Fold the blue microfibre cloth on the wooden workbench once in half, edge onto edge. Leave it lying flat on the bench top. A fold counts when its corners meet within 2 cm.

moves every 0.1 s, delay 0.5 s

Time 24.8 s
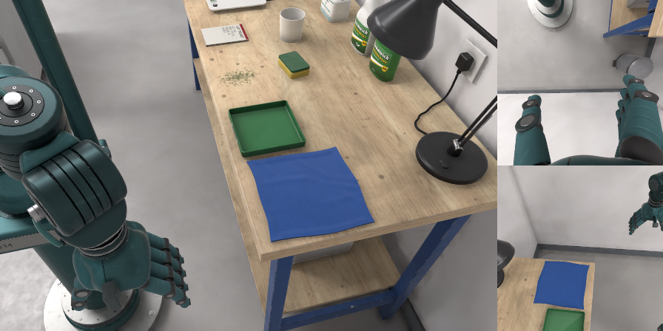C549 R459641313500600500597500522126t500424645i535574647m512574647r488574647l465574647

hold
R505502506t500503500i500496500m500496500r500496500l500496500
R513504516t500507500i500493500m500493500r500493500l500493500
R521507526t500510500i500491500m500491500r500491500l500491500
R524508531t500510499i500490499m500490499r500490499l500490499
R527509534t500509499i500490499m500490499r500490499l500490499
R530510537500501500500t500508500i500489500m500489500r500489500l500489500
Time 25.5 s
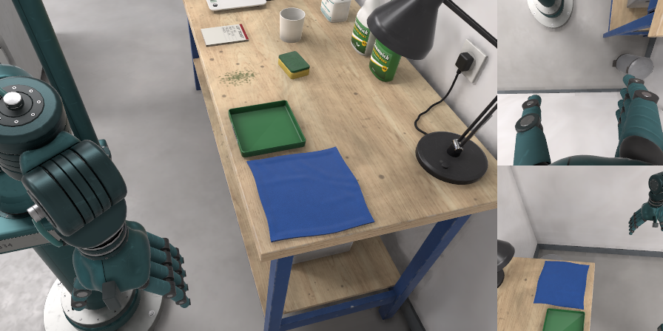C549 R459641314500600500598500522126t500425645i535573647m512573647r488573647l465573647

R533512540t500507499i500490500m500490500r500490500l500490500
R535512543t500507499i500489500m500489500r500489500l500489500
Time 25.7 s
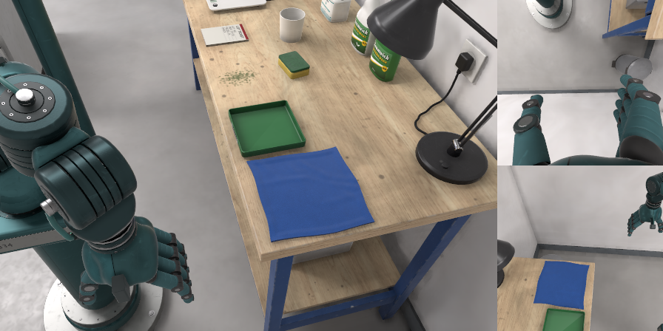C549 R463642318500600500598500522118t500431645i535566647m512566647r488566647l465566647

R537513545t500507499i500489500m500489500r500489500l500489500
R538514546t500508500i500488500m500488500r500488500l500488500
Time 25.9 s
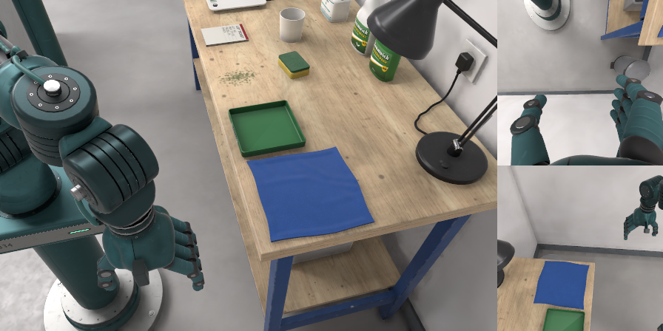C549 R468644324500600500598500522106t500436645i535560647m512560647r488560647l465560647

R538516546t500509500i500488500m500488500r500488500l500488500
R538515546t500510500i500488500m500488500r500488500l500488500
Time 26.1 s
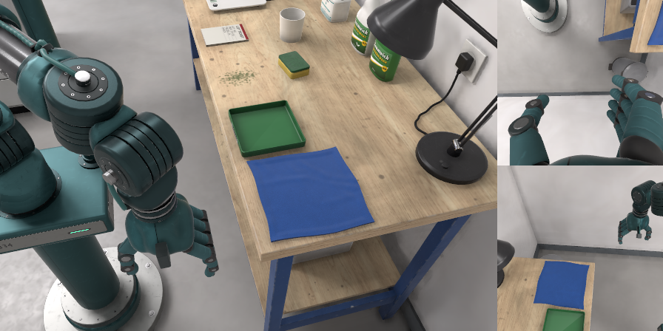C549 R475646332499600500598501521096t500440645i535553647m512553647r488553647l465553647

R538516545t500511500i500495500m500495500r500495500l500495500
R538517545t500511500i500495500m500495500r500495500l500495500
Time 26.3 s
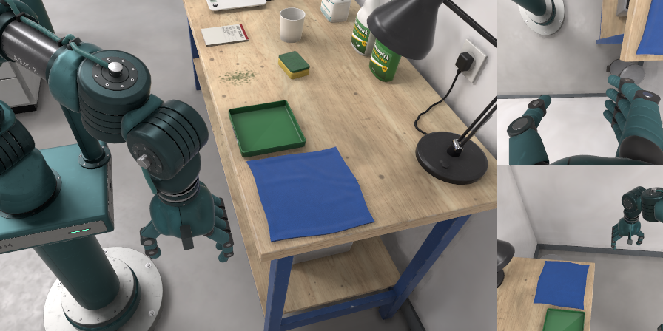C549 R482649340499600500598501521086t500443644i535547646m512547646r488547646l465547646

R538519544501501499500t500511500
R537519543t500511500
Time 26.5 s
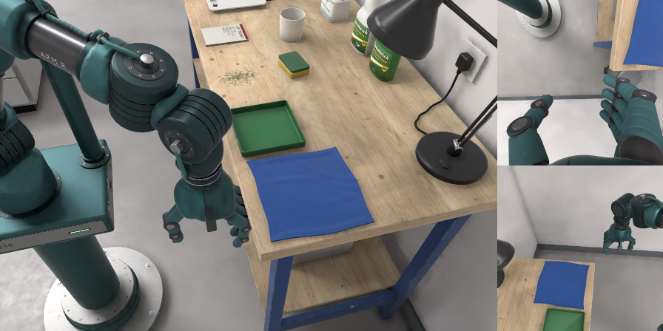C549 R488651347499600500598501521078t500446645i535541647m512541647r488541647l465541647

R535520541t500501500i500499500m500499500r500499500l500499500
R533520538500500500500t500508498i500495499m500495499r500495499l500495499
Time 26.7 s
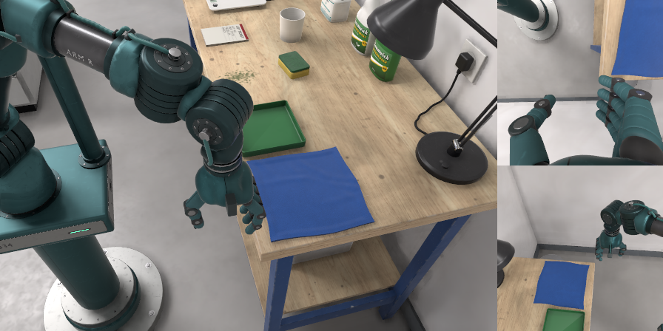C549 R497654357499600500598501521064t500452645i535534647m512534647r488534647l465534647

R531520534t500502500i500499500m500499500r500499500l500499500
R528520531t500505500
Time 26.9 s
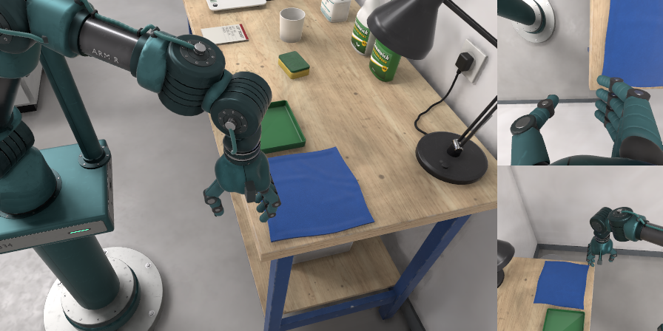C549 R502657364499600500598501521059t500456645i535533647m512533647r488533647l465533647

R525521527t500507499i500499500m500499500r500499500l500499500
R523522523500501499500t500515497i500495499m500495499r500495499l500495499
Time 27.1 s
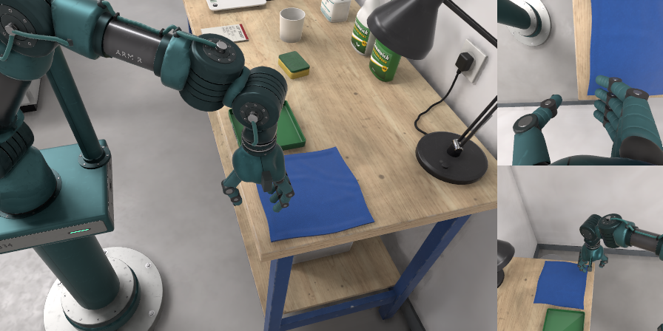C549 R511662374500600500598500520052t500461645i535532647m512532647r488532647l465532647

R520523517t500501500i500501500m500501500r500501500l500501500
R516523513t500498501
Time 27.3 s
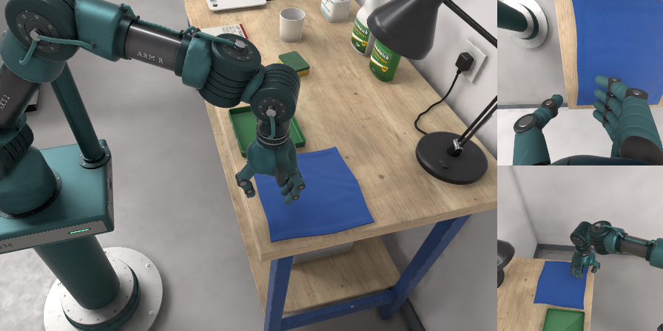C549 R518666380499600500598501520048t500464644i535529646m512529646r488529646l465529646

R511518507
hold
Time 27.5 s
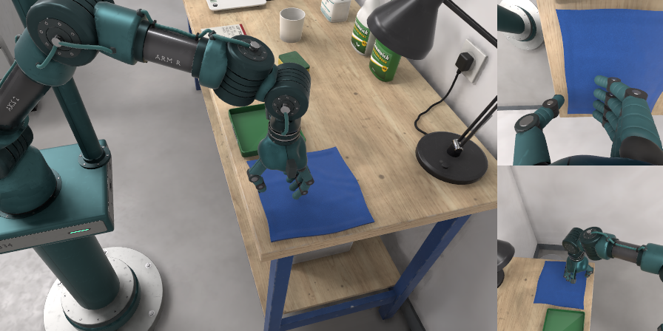C549 R523669386499600500598501520047t500465644i535530646m512530646r488530646l465530646

R502502501
hold
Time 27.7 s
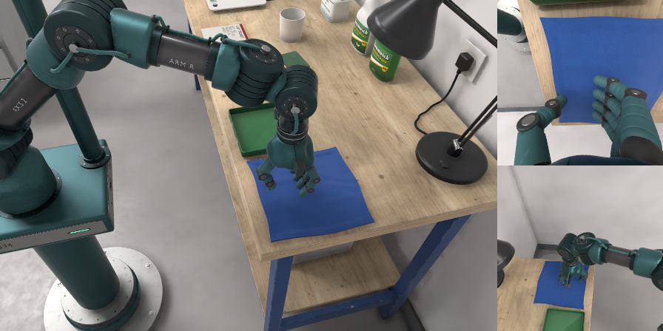C549 R527674389500600500598500519038t500472643i535528646m512528646r488528646l465528646

hold
R499501500
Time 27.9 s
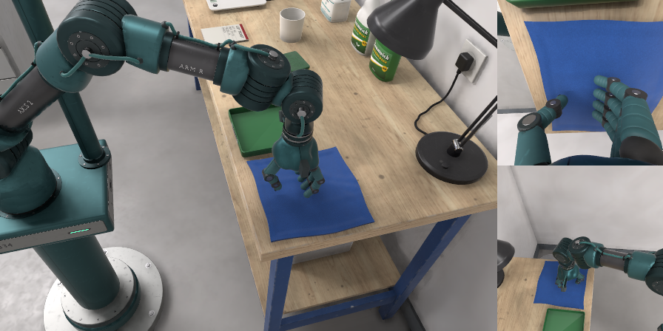C549 R529678391500600500598500519044t500469644i535530646m512530646r488530646l465530646

R499503500
R500506500
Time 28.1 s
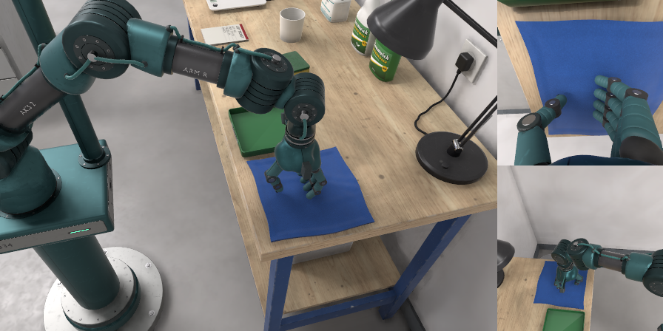C549 R530678391500600500598500519045t500467644i535531646m512531646r488531646l465531646

R500506500
R500505500
R500503500
R499503500
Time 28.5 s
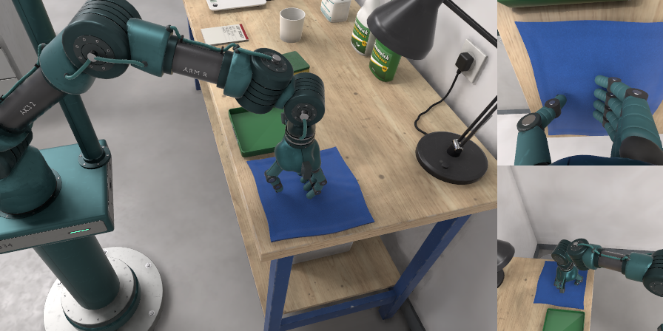C549 R530679391500600500598500519045t500467644i535531646m512531646r488531646l465531646

R495503499
R491503499
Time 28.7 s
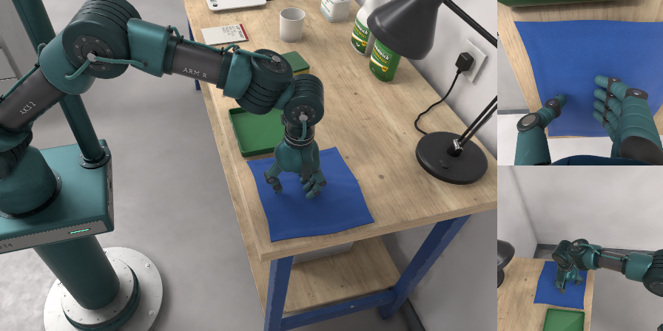C549 R530680391500600500598500519045t500467644i535531646m512531646r488531646l465531646

R488503498
R488502499t500499500
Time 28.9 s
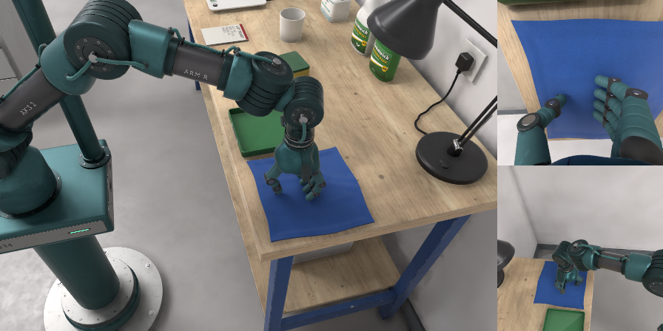C549 R530681391500600500598500519045t500467644i535531646m512531646r488531646l465531646

R487502499
R487503499
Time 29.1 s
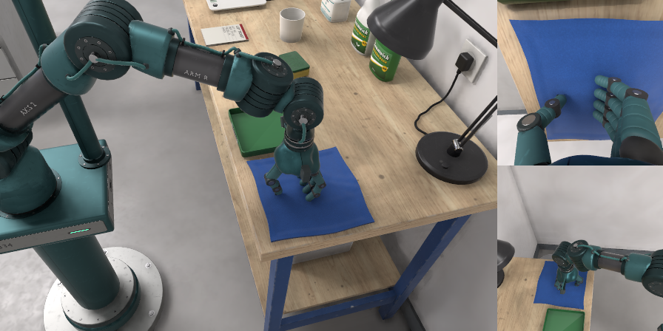C549 R529681391500600500598500519045t500467644i535531646m512531646r488531646l465531646

R487503498
R488502498t500498500
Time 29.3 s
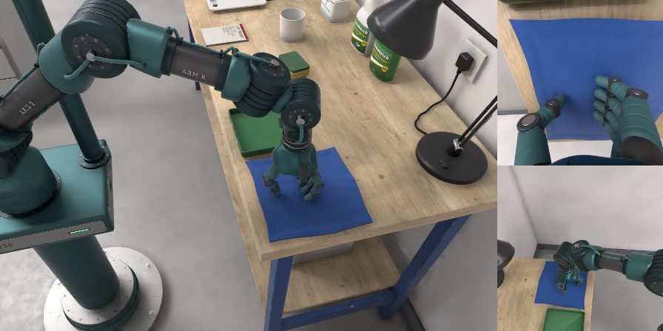C549 R528681391501600500598499519046t500467644i535531646m512531646r488531646l465531646

Rm500500501
Rr500500501l500500501
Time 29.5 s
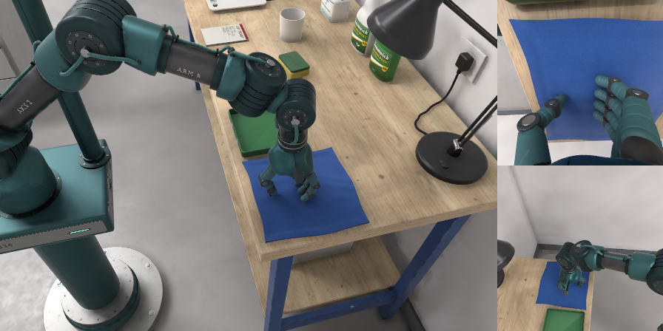C549 R526681391501600500598499519046t500468644i535531646m512531646r488531646l465531646

Ri500499501
hold
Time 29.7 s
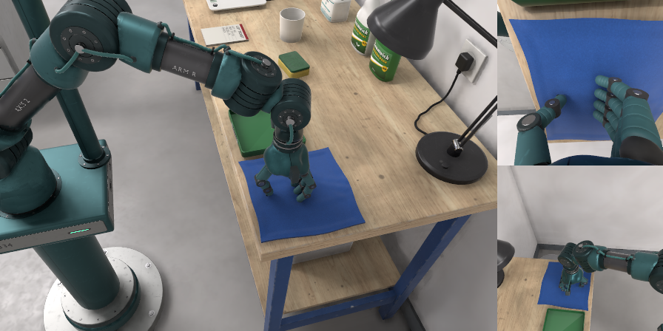C549 R523681391501600500598499519045t500468644i535531646m512531646r488531646l465531646

R500500500500500500500t500498500
R503497501
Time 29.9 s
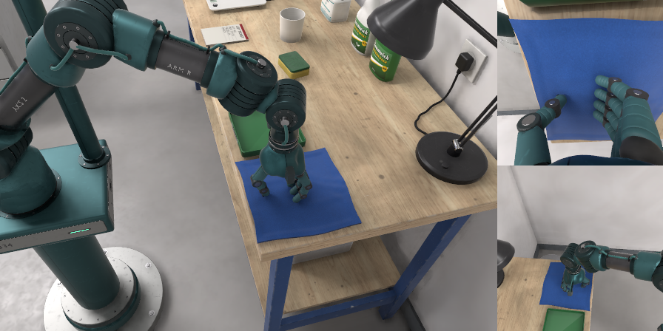C549 R521681390501600500598499519046t500467644i535531646m512531646r488531646l465531646

R507492502500500501500
R516489504t500499500m500500499r500500499l500500499
R525488506t500501500i500500499
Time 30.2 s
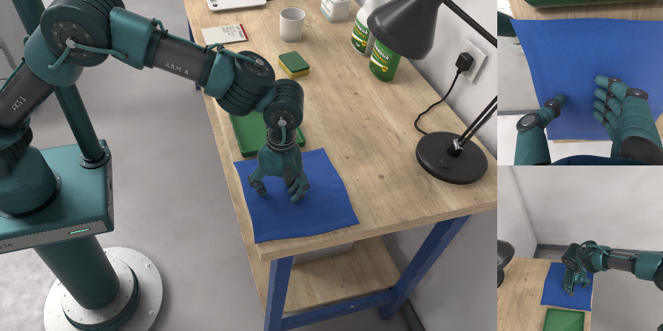C549 R521681390501600500598499519046t500467644i535531647m512531647r488531647l465531647

R532492508
R535494509
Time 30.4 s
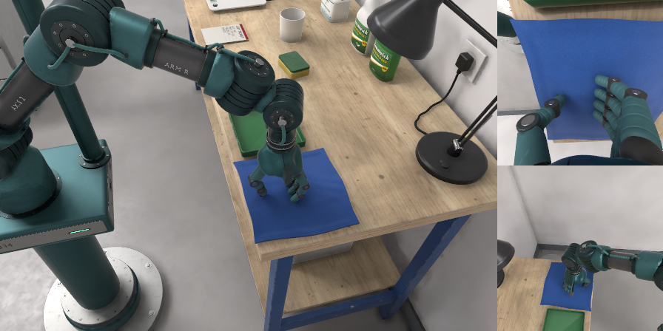C549 R521681390501600500598499519047t500466644i535531647m512531647r488531647l465531647

R537498509i500501500
R537500509
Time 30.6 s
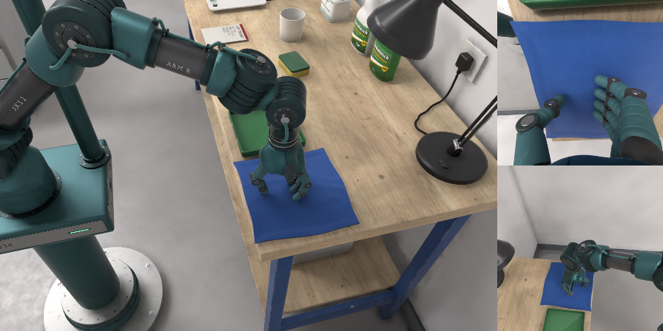C549 R523678391500600500598500519047t500466644i535530647m512531647r488531647l465531647

R535502508
R533503508500500500500
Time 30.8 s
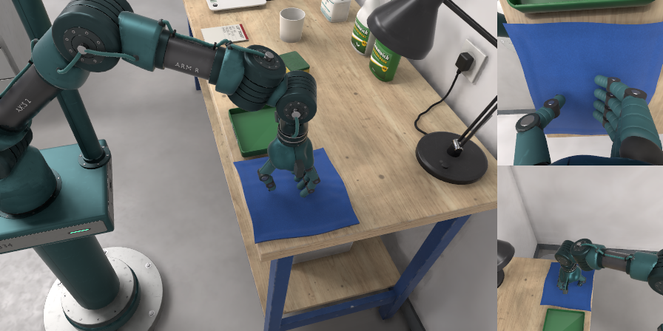C549 R529677392500600500598500519047t500466644i535530647m512531646r488531646l465531646

R528505507
R523506506
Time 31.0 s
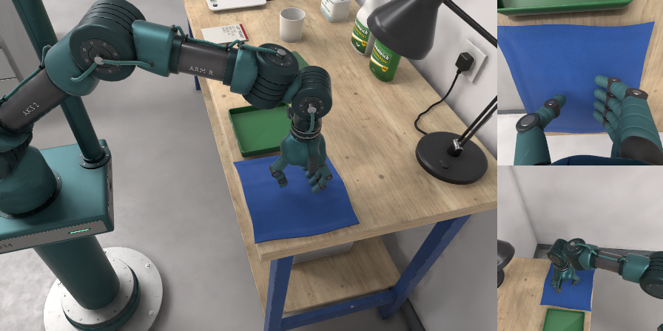C549 R536676394500600500598500519046t500466644i535530646m512531646r488531646l465531646

R515505503500499500500
R508503502
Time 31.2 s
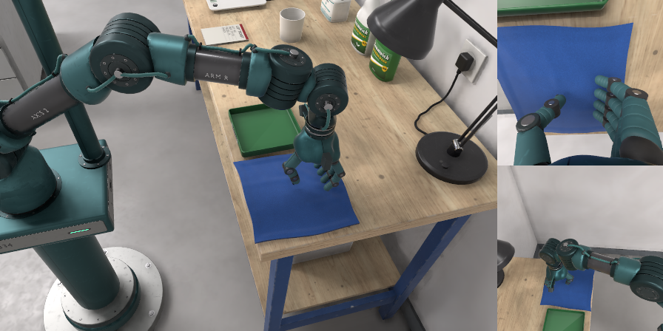C549 R543676395500600500598500519046t500466644i535531646m512531646r488531646l465531646

hold
hold
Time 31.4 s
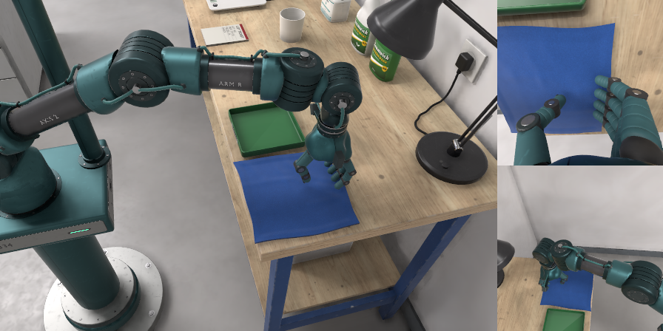C549 R549677397499600500598501519046t500467644i535531647m512531646r488531646l465531646

hold
R501501499
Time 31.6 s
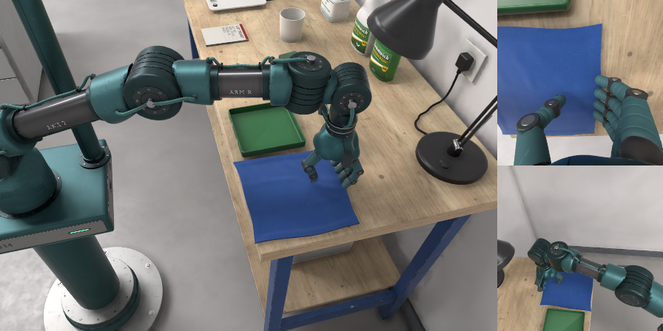C549 R552678397499600500598501520046t500467644i535531647m512531646r488531646l465531646

R503504497500501500500
R504508496
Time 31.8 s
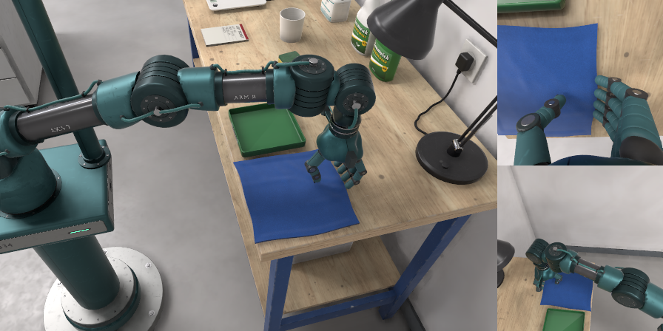C549 R553678398499600500598501520046t500467644i535531647m512531646r488531646l465531646

R503509496
R502507498500500499500
R501504500
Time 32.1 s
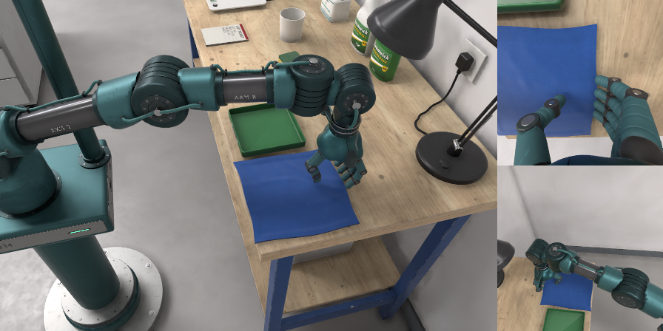C549 R553678398499600500598501520046t500467644i535531647m512531646r488531646l465531646

R500503501
R500505501
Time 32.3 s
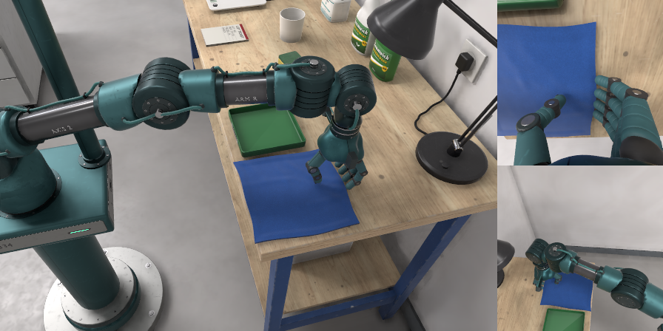C549 R553679397499600500598501520046t500467644i535531647m512531646r488531646l465531646

R500505500
hold
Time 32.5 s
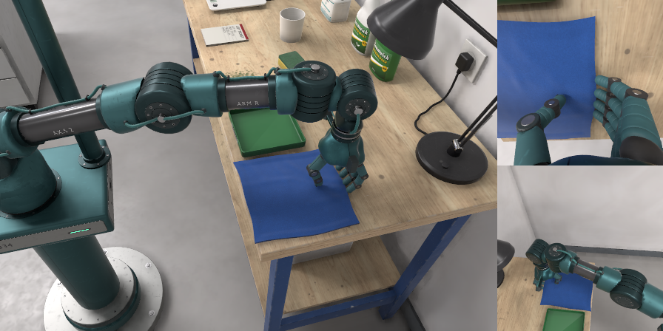C549 R554681396500600500598500519046t500467644i535531647m512531646r488531646l465531646

hold
Rt500502500i500498500m500499500r500499500l500498500
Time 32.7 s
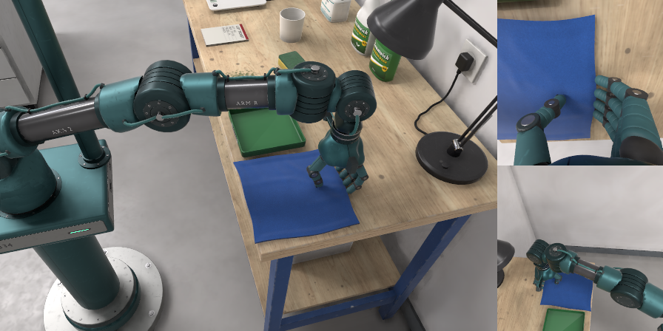C549 R554681396500600500598500519046t500467644i535531647m512531646r488531646l465531646

Rt500504500i500495500m500496500r500496500l500496500
hold
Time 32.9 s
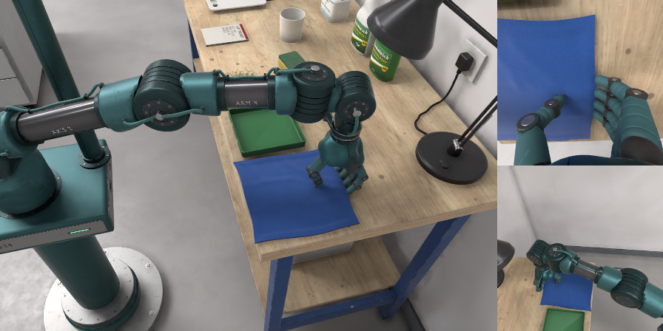C549 R554682396500600500598500519046t500467644i535531647m512531646r488531646l465531646

Rt500504500i500495500m500496500r500496500l500496500
Rt500504500i500495500m500496500r500496500l500496500
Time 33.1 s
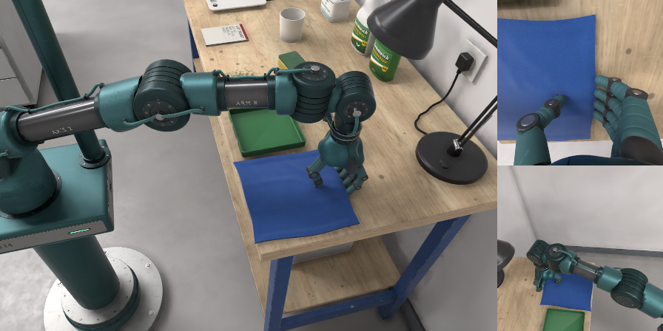C549 R554682396500600500598500519046t500467644i535531647m512531646r488531646l465531646

Rt500504500i500495500m500496500r500496500l500496500
Rt500504500i500495500m500496500r500496500l500496500
R501504500t500504500i500495500m500496500r500496500l500496500
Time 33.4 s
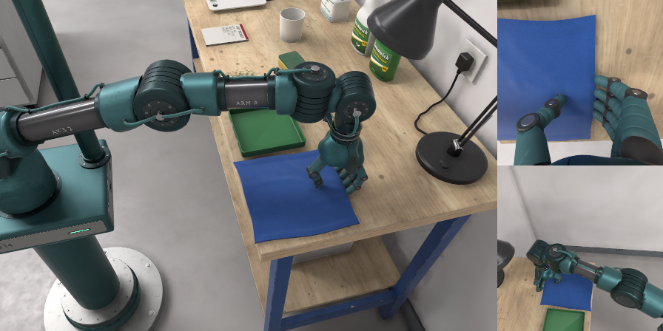C549 R554682396500600500598500519044t500467644i535528647m512529646r488529646l465529646

Rt500504500i500495500m500496500r500496500l500496500
Rt500504500i500495500m500496500r500496500l500496500
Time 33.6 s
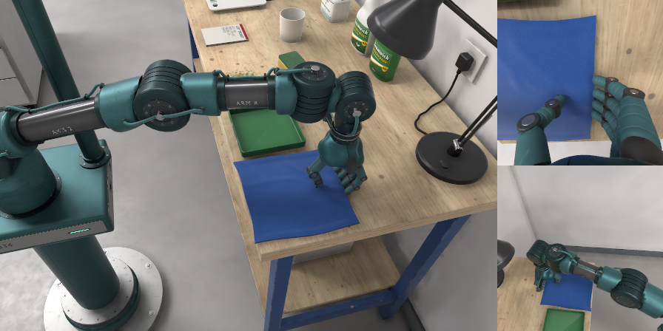C549 R554682396500600500598500519041t500468644i535526646m512527646r488527646l465527646

Rt500504500i500495500m500496500r500496500l500496500
Rt500504500i500495500m500496500r500496500l500496500
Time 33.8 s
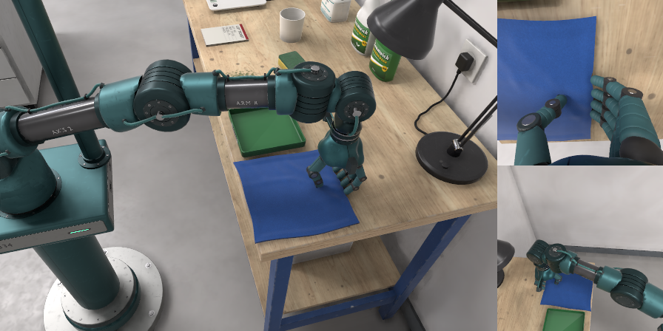C549 R554682396500600500598500519038t500469644i535523647m512525646r488525646l465524646

Rt500504500i500495500m500496500r500496500l500496500
Rt500504500i500495500m500496500r500496500l500496500
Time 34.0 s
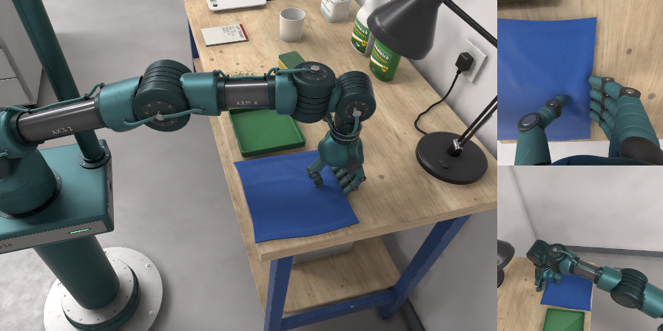C549 R554682396500600500598500519035t500469644i535520647m512522646r488523646l465522646

Rt500504500i500495500m500496500r500496500l500496500
Ri500495500m500496501r500496501l500496501
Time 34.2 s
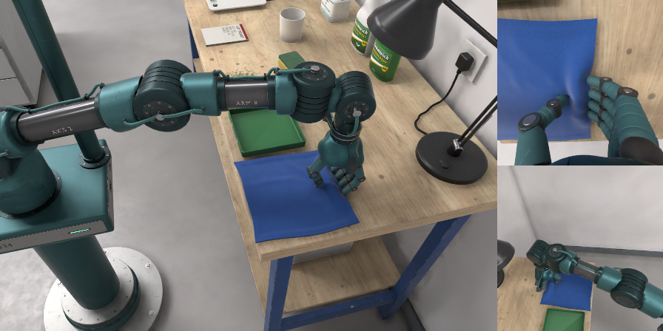C549 R554682396500600500598500519033t500470644i535518647m512521646r488521646l465520646

Rt500504501i500495500m500496501r500496501l500496501
Rt500504500i500495500m500496500r500496500l500495500
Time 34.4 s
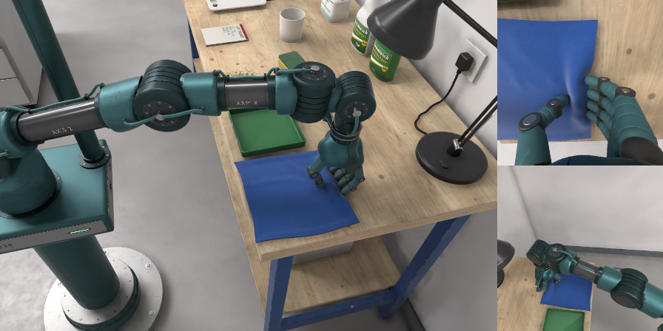C549 R554682396500600500598500519029t500471644i535514647m512518646r488518646l465518646

R501504500t500505500i500495500m500495500r500494500l500494499
Rt500505500i500494500m500495500r500494500l500494500
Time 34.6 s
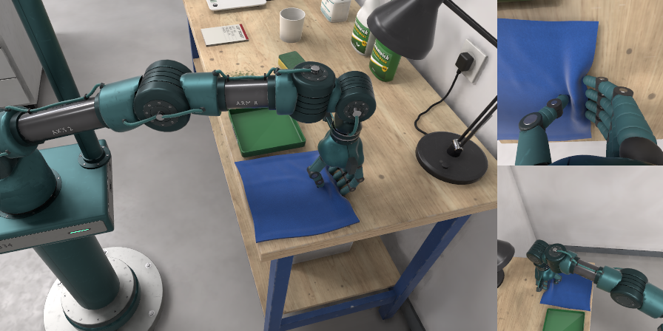C549 R554682396500600500598500519026t500471644i535511647m512516646r488516646l465515646

Rt500501500i500495500m500495500r500495500l500495500
R501504500m500495500r500494500l500495500
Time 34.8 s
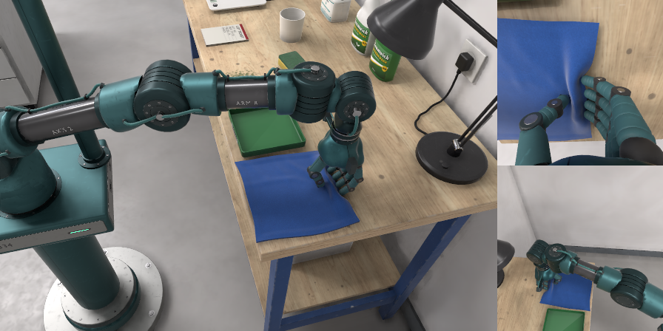C549 R554682396500600500598500519024t500472644i535509647m512513647r488514647l465513647

Rt500499500m500495500r500494500l500494500
Rm500495500r500494500
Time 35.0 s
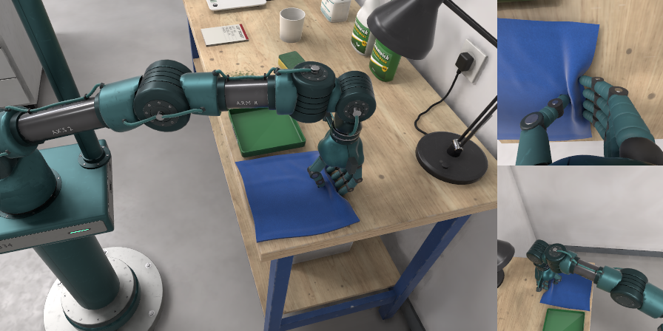C549 R554681396500600500598500519020t500473644i535506647m512511647r488511647l465510647

Rt500507499i500497499m500498499r500498499l500498499
Rt500519494i500493496m500494496r500495496l500494496
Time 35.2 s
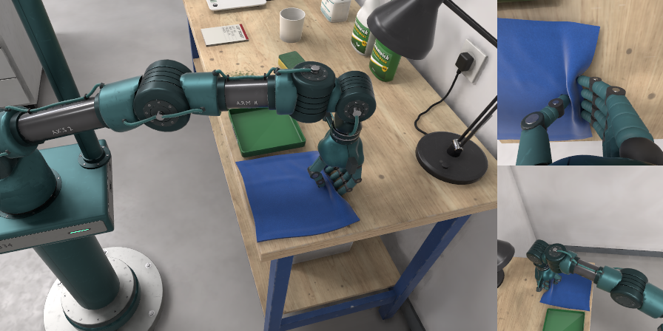C549 R554681396500600500598500519016t500474644i535503647m512508647r488508647l465507647

Rt500529488i500489494m500491494r500491494l500491494
Rt500528487i500490494m500491495r500491495l500491495
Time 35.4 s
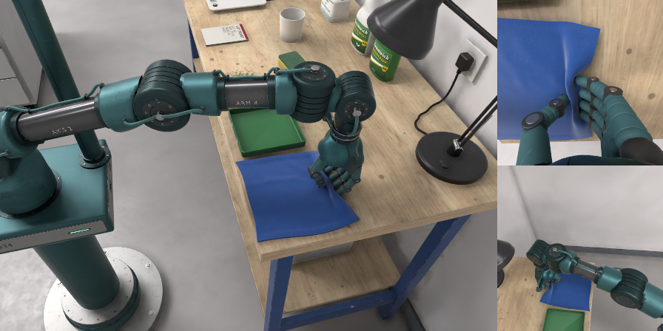C549 R554681396500600500598500519013t500474644i535501647m512505647r488505647l465504647

Rt500523489i500494497m500491496r500490496l500493497
Rm500490496
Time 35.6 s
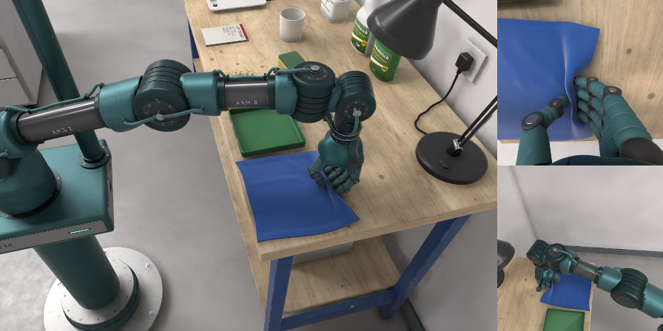C549 R554681396500600500598500519010t500474644i535500647m512502647r488501647l465501647

hold
Rt500521489
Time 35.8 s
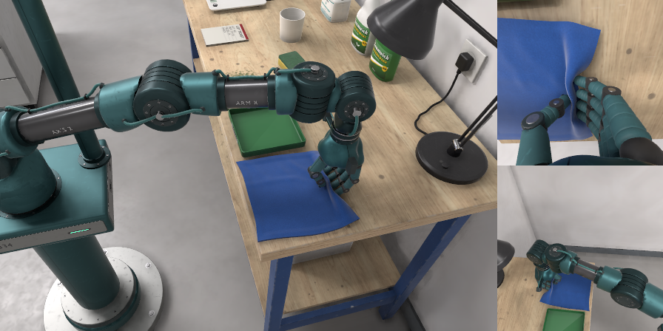C549 R554682396500600500598500519002t500480643i535496645m512500645r488500645l465499645

Rm500489495r500488495
R500500500
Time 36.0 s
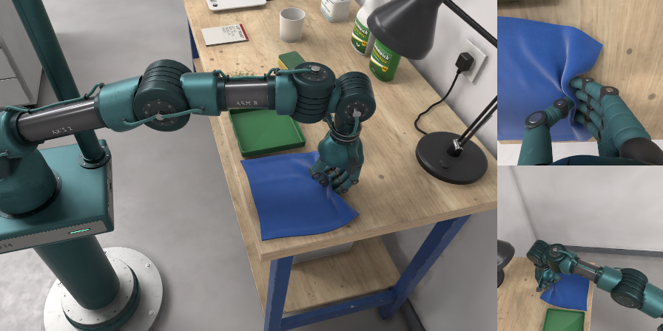C549 R554682396500600500598500519000t500484642i535491642m512501645r488501645l465494642

R499496500
R498490500
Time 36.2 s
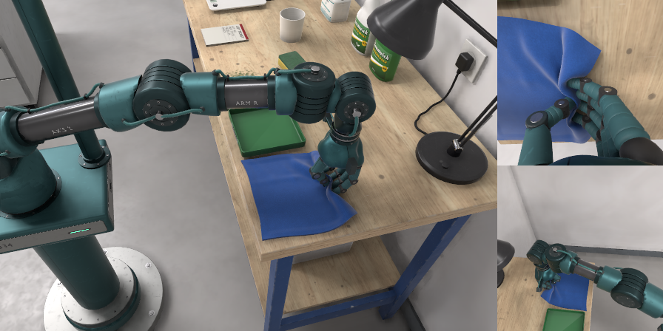C549 R554682396500600500598500519000t500485642i535489641m512501645r488501646l465491641

R495484499m500488495l500499500
R492480498
R487479497
R482480496500499501500t500521489
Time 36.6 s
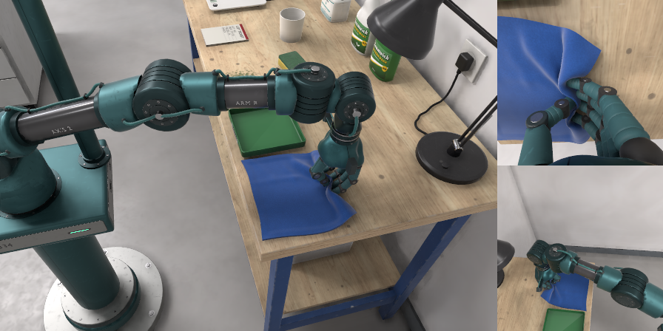C549 R554682396500600500598500519000t500485642i535489641m512501645r488501646l465490641

R476483495
R472488494
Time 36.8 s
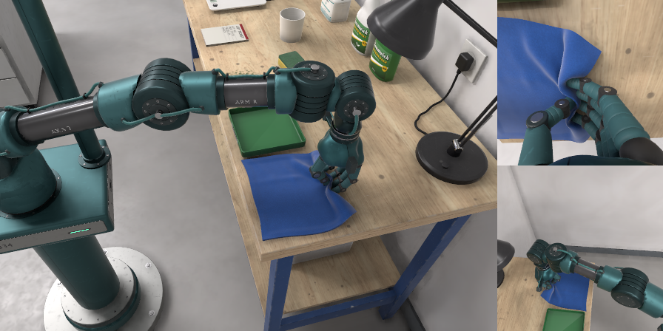C549 R553680396500600500598500519000t500485642i535489641m512502645r488501646l465490641

R469494493
R469501493
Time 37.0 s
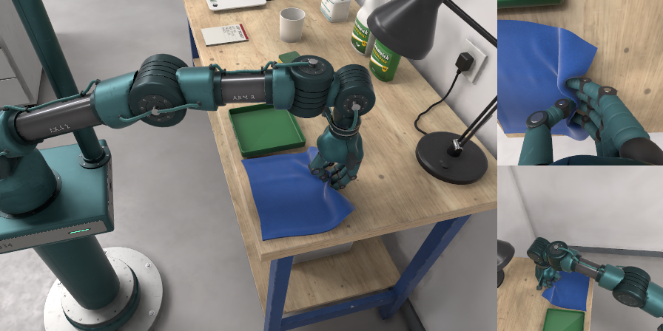C549 R552676396500600500598500519000t500485642i535489641m512501646r488501646l465490641

R470508493
R473512494
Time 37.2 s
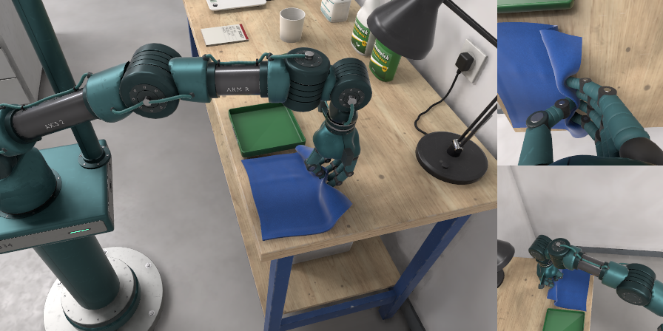C549 R548672395500600500598500520000t500485642i535489641m512501646r488501646l465490641

R477517495
R481520496
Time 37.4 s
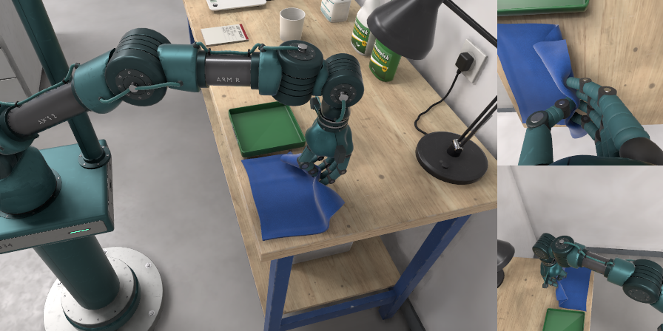C549 R543670394500600500598500520000t500485642i535489641m512501646r488501646l465490641

R487517497
R494509498
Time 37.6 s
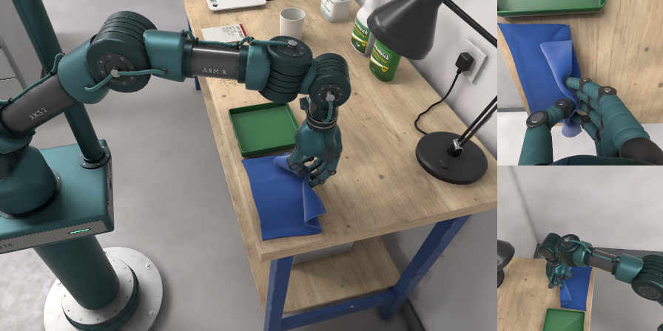C549 R537671393500600500598500520000t500485642i535489641m512501646r488501646l465490641

hold
R500500500
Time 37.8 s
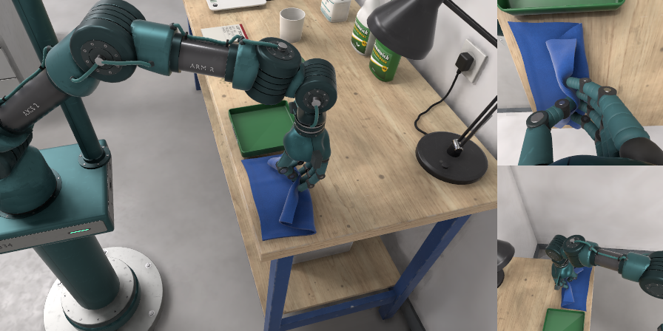C549 R532673392500600500598500520000t500485642i535489641m512501646r488501646l465490641

hold
hold
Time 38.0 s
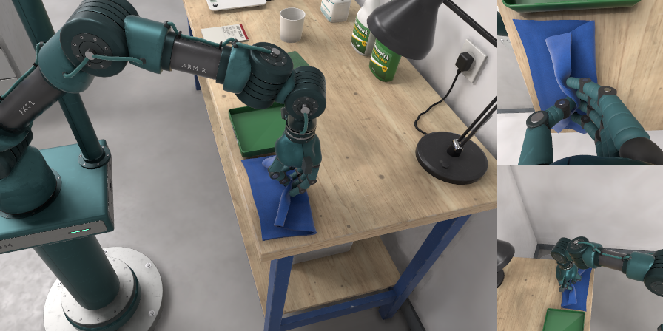C549 R528677391500600500598500520000t500485642i535489641m512501646r488501646l465490641

hold
hold
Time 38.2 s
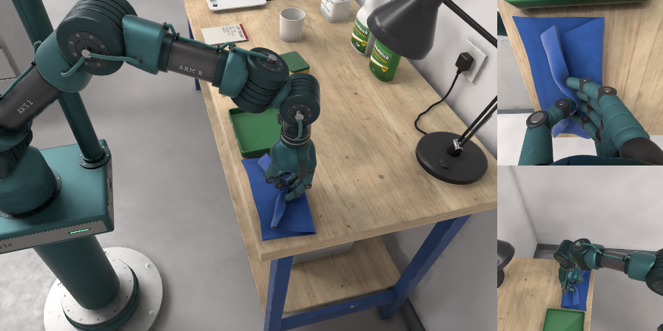C549 R527679391500600500598500520000t500485642i535489641m512501646r488501646l465490641

R499499500500501500500t500519491i500502501m500490496r500489495l500501501
R498497500t500510496i500513504m500501499r500500498l500512504
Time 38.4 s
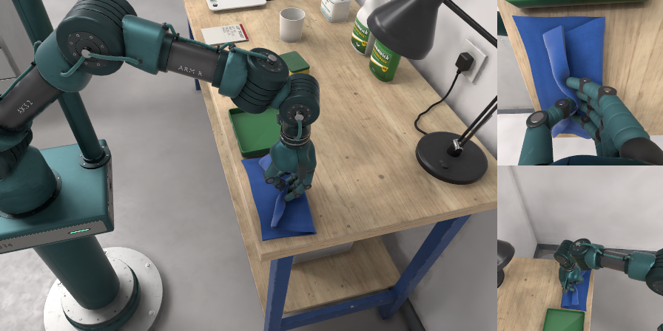C549 R527679391500600500598500520000t500485642i535489641m512501646r488501646l465490641

R497497499t500495501i500528506m500513500r500516500l500526505
R496499499t500488502i500532504m500518500r500522500l500528504
R494501498t500485503m500517500r500520500
R492501498t500489503i500513501m500515501l500515501
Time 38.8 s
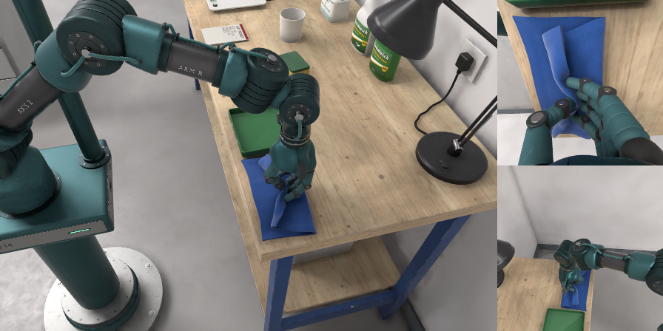C549 R527678391500600500598500520000t500485642i535489641m512501646r488501646l465490641

R490501498500500499500m500508501
R489501498t500498500r500501500
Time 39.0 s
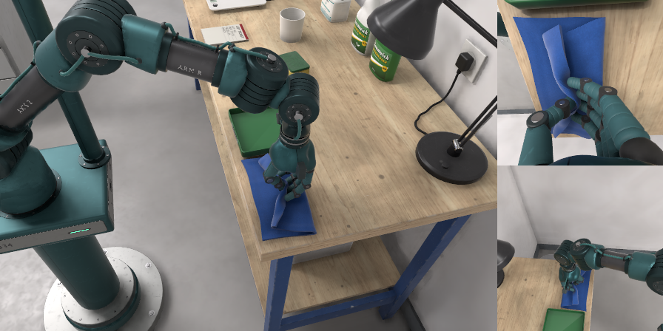C549 R527678391500600500598500519000t500486642i535492642m512502646r488502646l465492642

R487500497t500499500r500500501l500502500
R486501497i500501500
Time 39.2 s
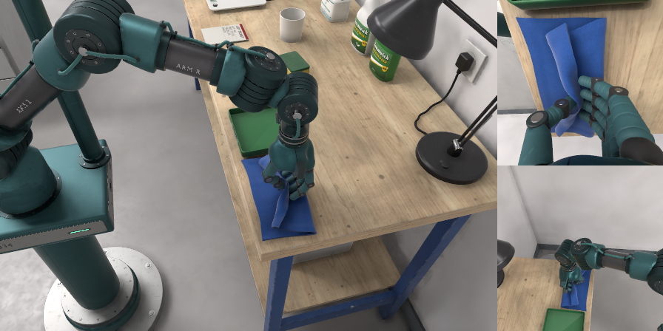C549 R526678391500600500598500519011t500484642i535511646m512511646r488513646l465510646

R485500497
R485500497
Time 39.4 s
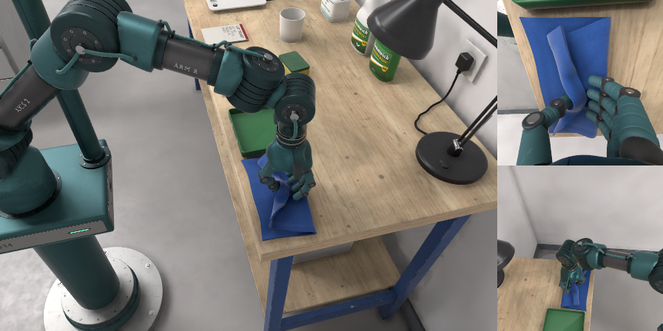C549 R524678390500600500598500519031t500475644i535523646m512523646r488524646l465521646

R484500496
R484500496
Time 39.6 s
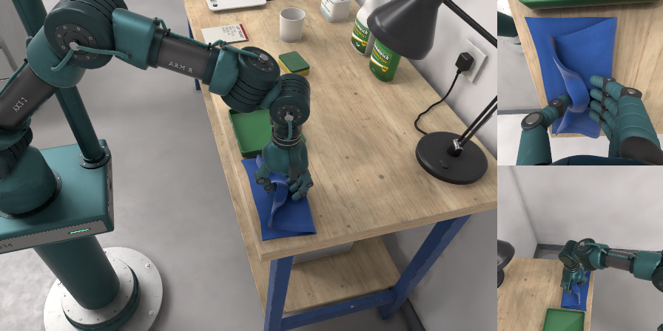C549 R522678390501600500598499519033t500474644i535524647m512525647r488525646l465524647

R484501496
R484501497
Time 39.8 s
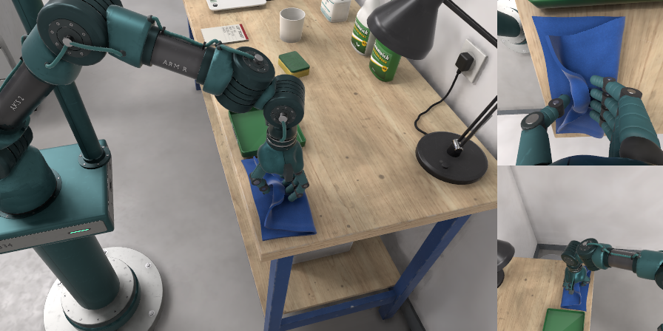C549 R519678389501600500598499519033t500474644i535524647m512525647r488525647l465525647

R484500497
R484500497
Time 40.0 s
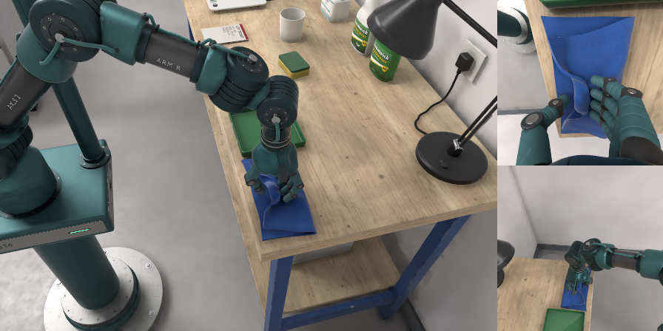C549 R516678389501600500598499519033t500474644i535524647m512525647r488525647l465525647

R484500496
R484500496
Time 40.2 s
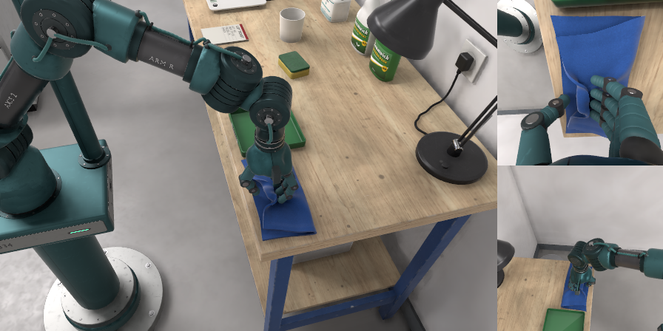C549 R513678388501600500598499519033t500474644i535524647m512525647r488525647l465525647

R483500496
R484498497
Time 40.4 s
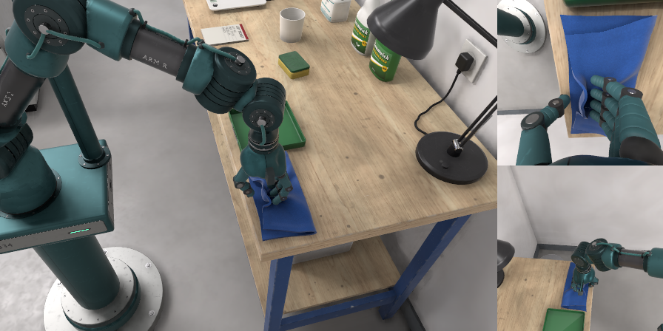C549 R510679388501600500598499519033t500474644i535524647m512525647r488525647l465525647

R485491497
R487481497
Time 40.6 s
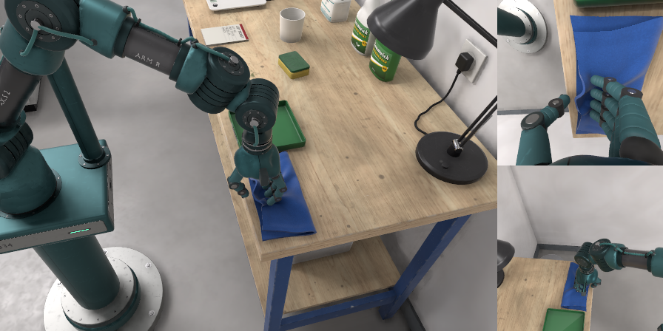C549 R507678387501600500598499519033t500474644i535524647m512525647r488525647l465525647

R493470498
R501464500
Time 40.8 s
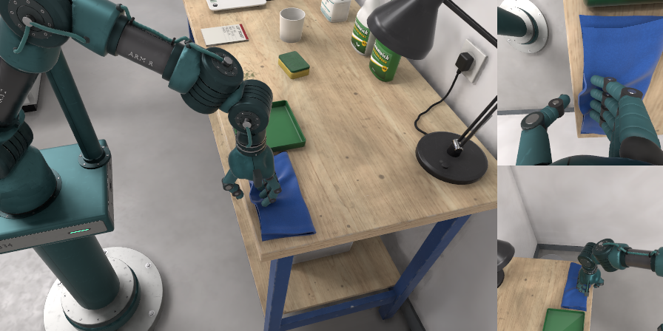C549 R504679386501600500598499519033t500474644i535524647m512525647r488525647l465525647

R507461502
R510462502
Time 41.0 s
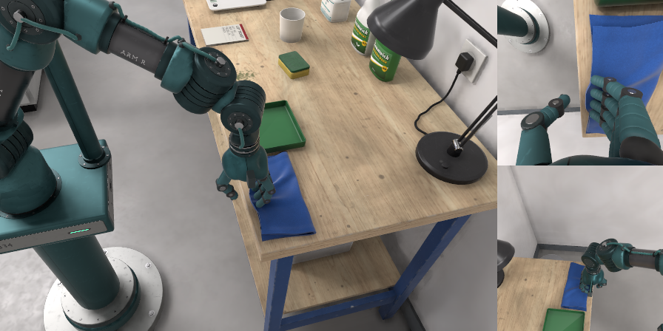C549 R501678386501600500598499519033t500474644i535524647m512525647r488525647l465525647

R511466502
R510472502
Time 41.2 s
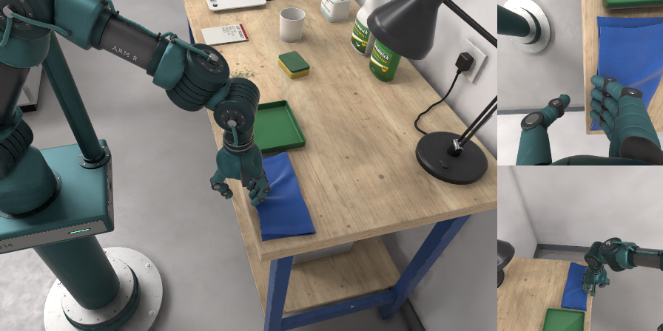C549 R498674385501600500598499519033t500474644i535524647m512525647r488525647l465525647

R506483502
hold
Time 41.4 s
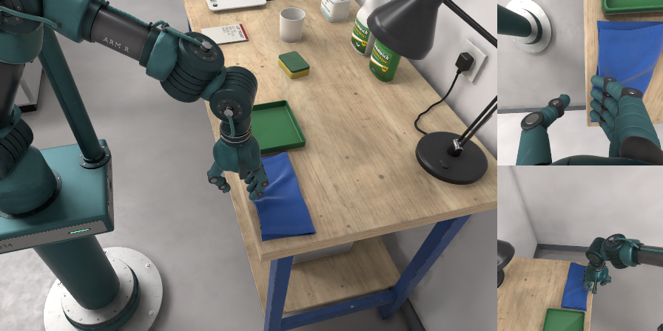C549 R499667385501600500598499519033t500474644i535524647m512525647r488525647l465525647

hold
hold
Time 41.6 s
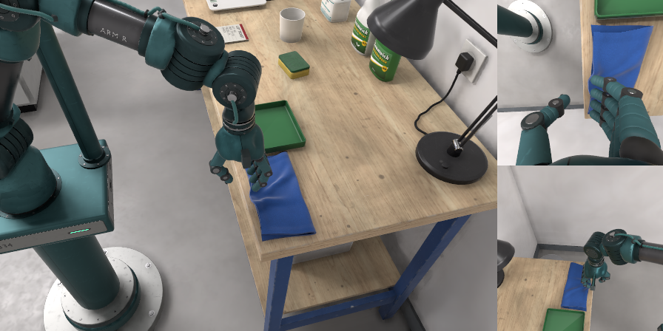C549 R501659386501600500598499519033t500474644i535524647m512525647r488525647l465525647

R488496494t500497500i500503500m500503500r500503500l500503500
R476492488t500493500i500507500m500506500r500506500l500506500
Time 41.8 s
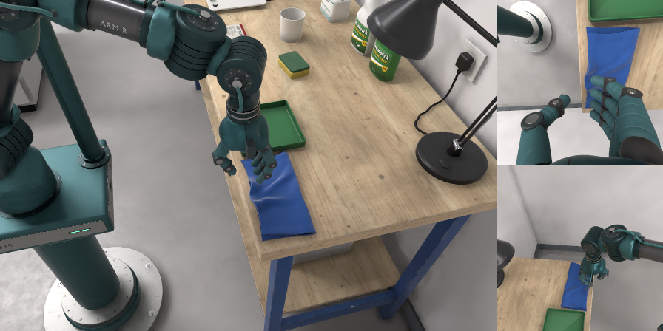C549 R503654386501600500598499519033t500474644i535524647m512525647r488525647l465525647

R466488483t500490500i500510500m500509500r500509500l500509500
R464490481t500488500i500511500m500511500r500511500l500511500
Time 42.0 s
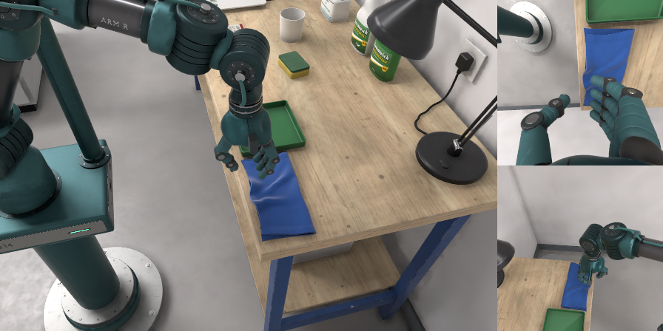C549 R503654386501600500598499519033t500474644i535524647m512525647r488525647l465525647

R463491479t500487500i500511500m500512500r500512500l500512500
R464494478t500487500i500511500m500511500r500511500l500511500
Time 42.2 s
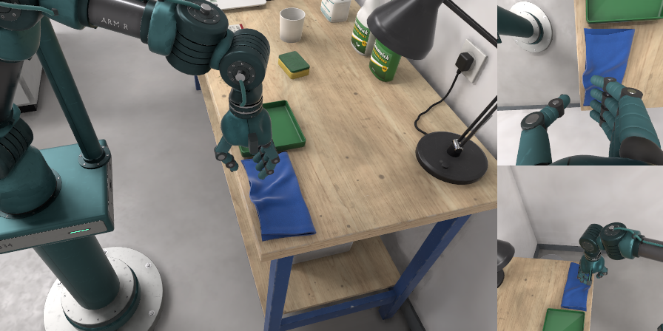C549 R502654386500600500598500519034t500473644i535525647m512525647r488525647l465525647

R468496480
R474497484
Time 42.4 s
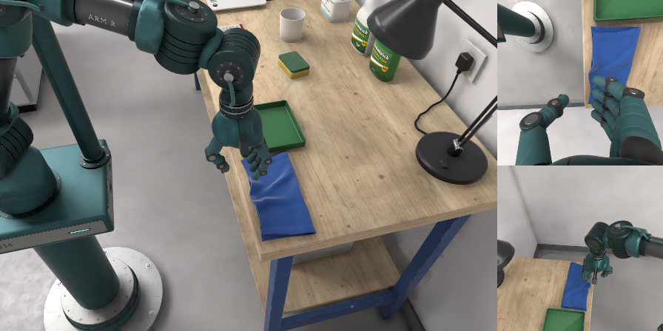C549 R496651383501600500598499519043t500469645i535530647m512530647r488530647l465530647

R485498490l500502500
hold
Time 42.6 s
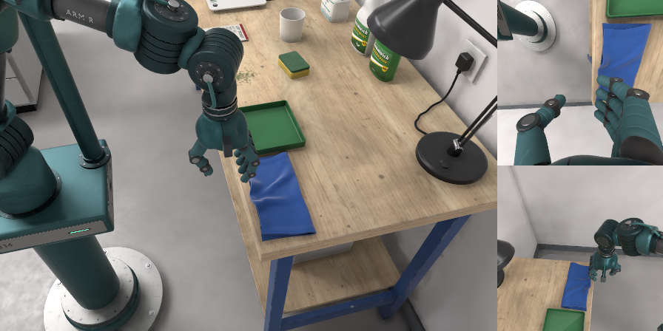C549 R488649379501600500598499519056t500463645i535537647m512537647r488537647l465537647

R499500499
hold
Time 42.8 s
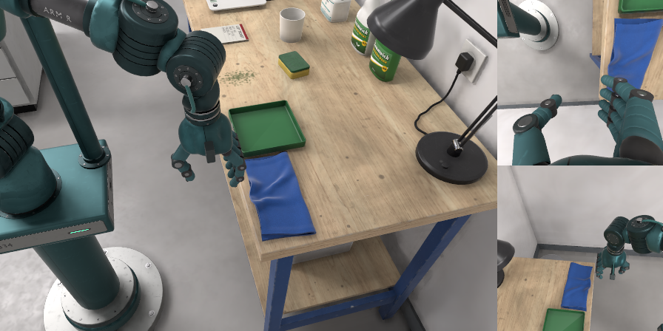C549 R483649376501600500598499519066t500458645i535542647m512542647r488542647l465541647

hold
hold
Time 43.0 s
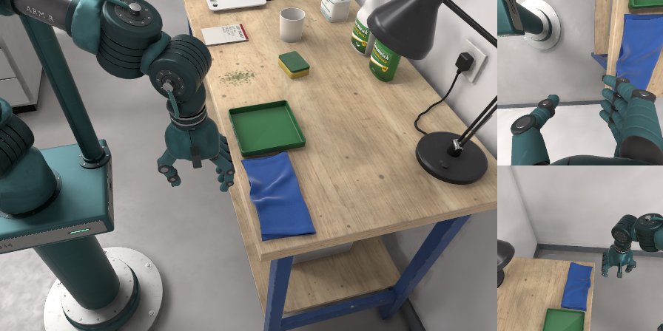C549 R478648373501600500598499519071t500455645i535544647m512544647r488544647l465544647

hold
hold
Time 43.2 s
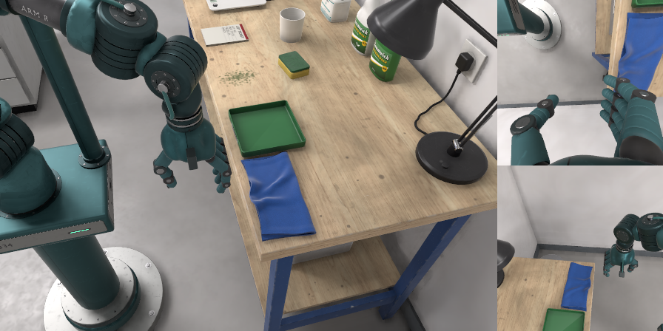C549 R478648373501600500598499519072t500454645i535544647m512544647r488544647l465544647

hold
hold
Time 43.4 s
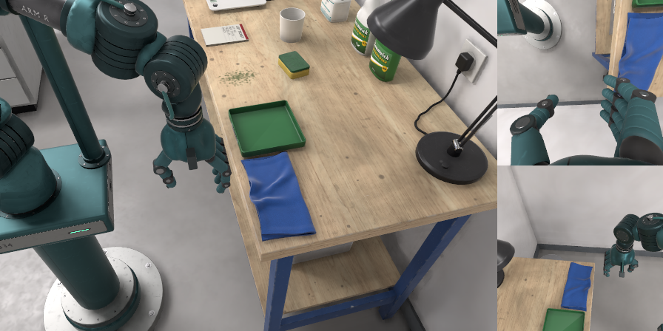C549 R478648373501600500598499519072t500454645i535544647m512544647r488544647l465544647

hold
hold
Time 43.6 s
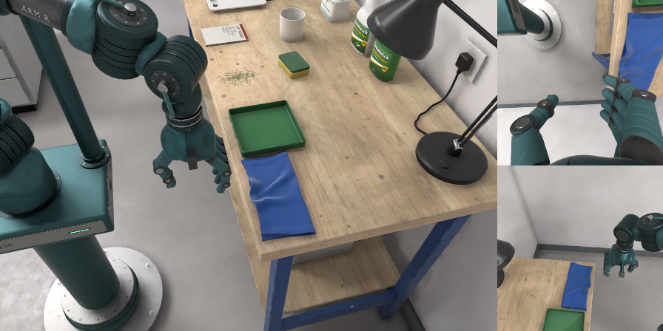C549 R478648373501600500598499519072t500454645i535544647m512544647r488544647l465544647

hold
hold
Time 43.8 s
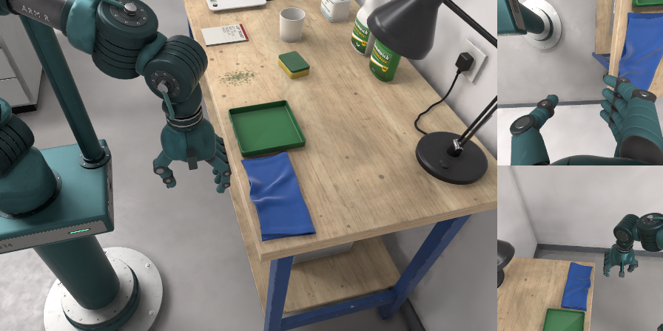C549 R478648373501600500598499519072t500454645i535544647m512544647r488544647l465544647

done
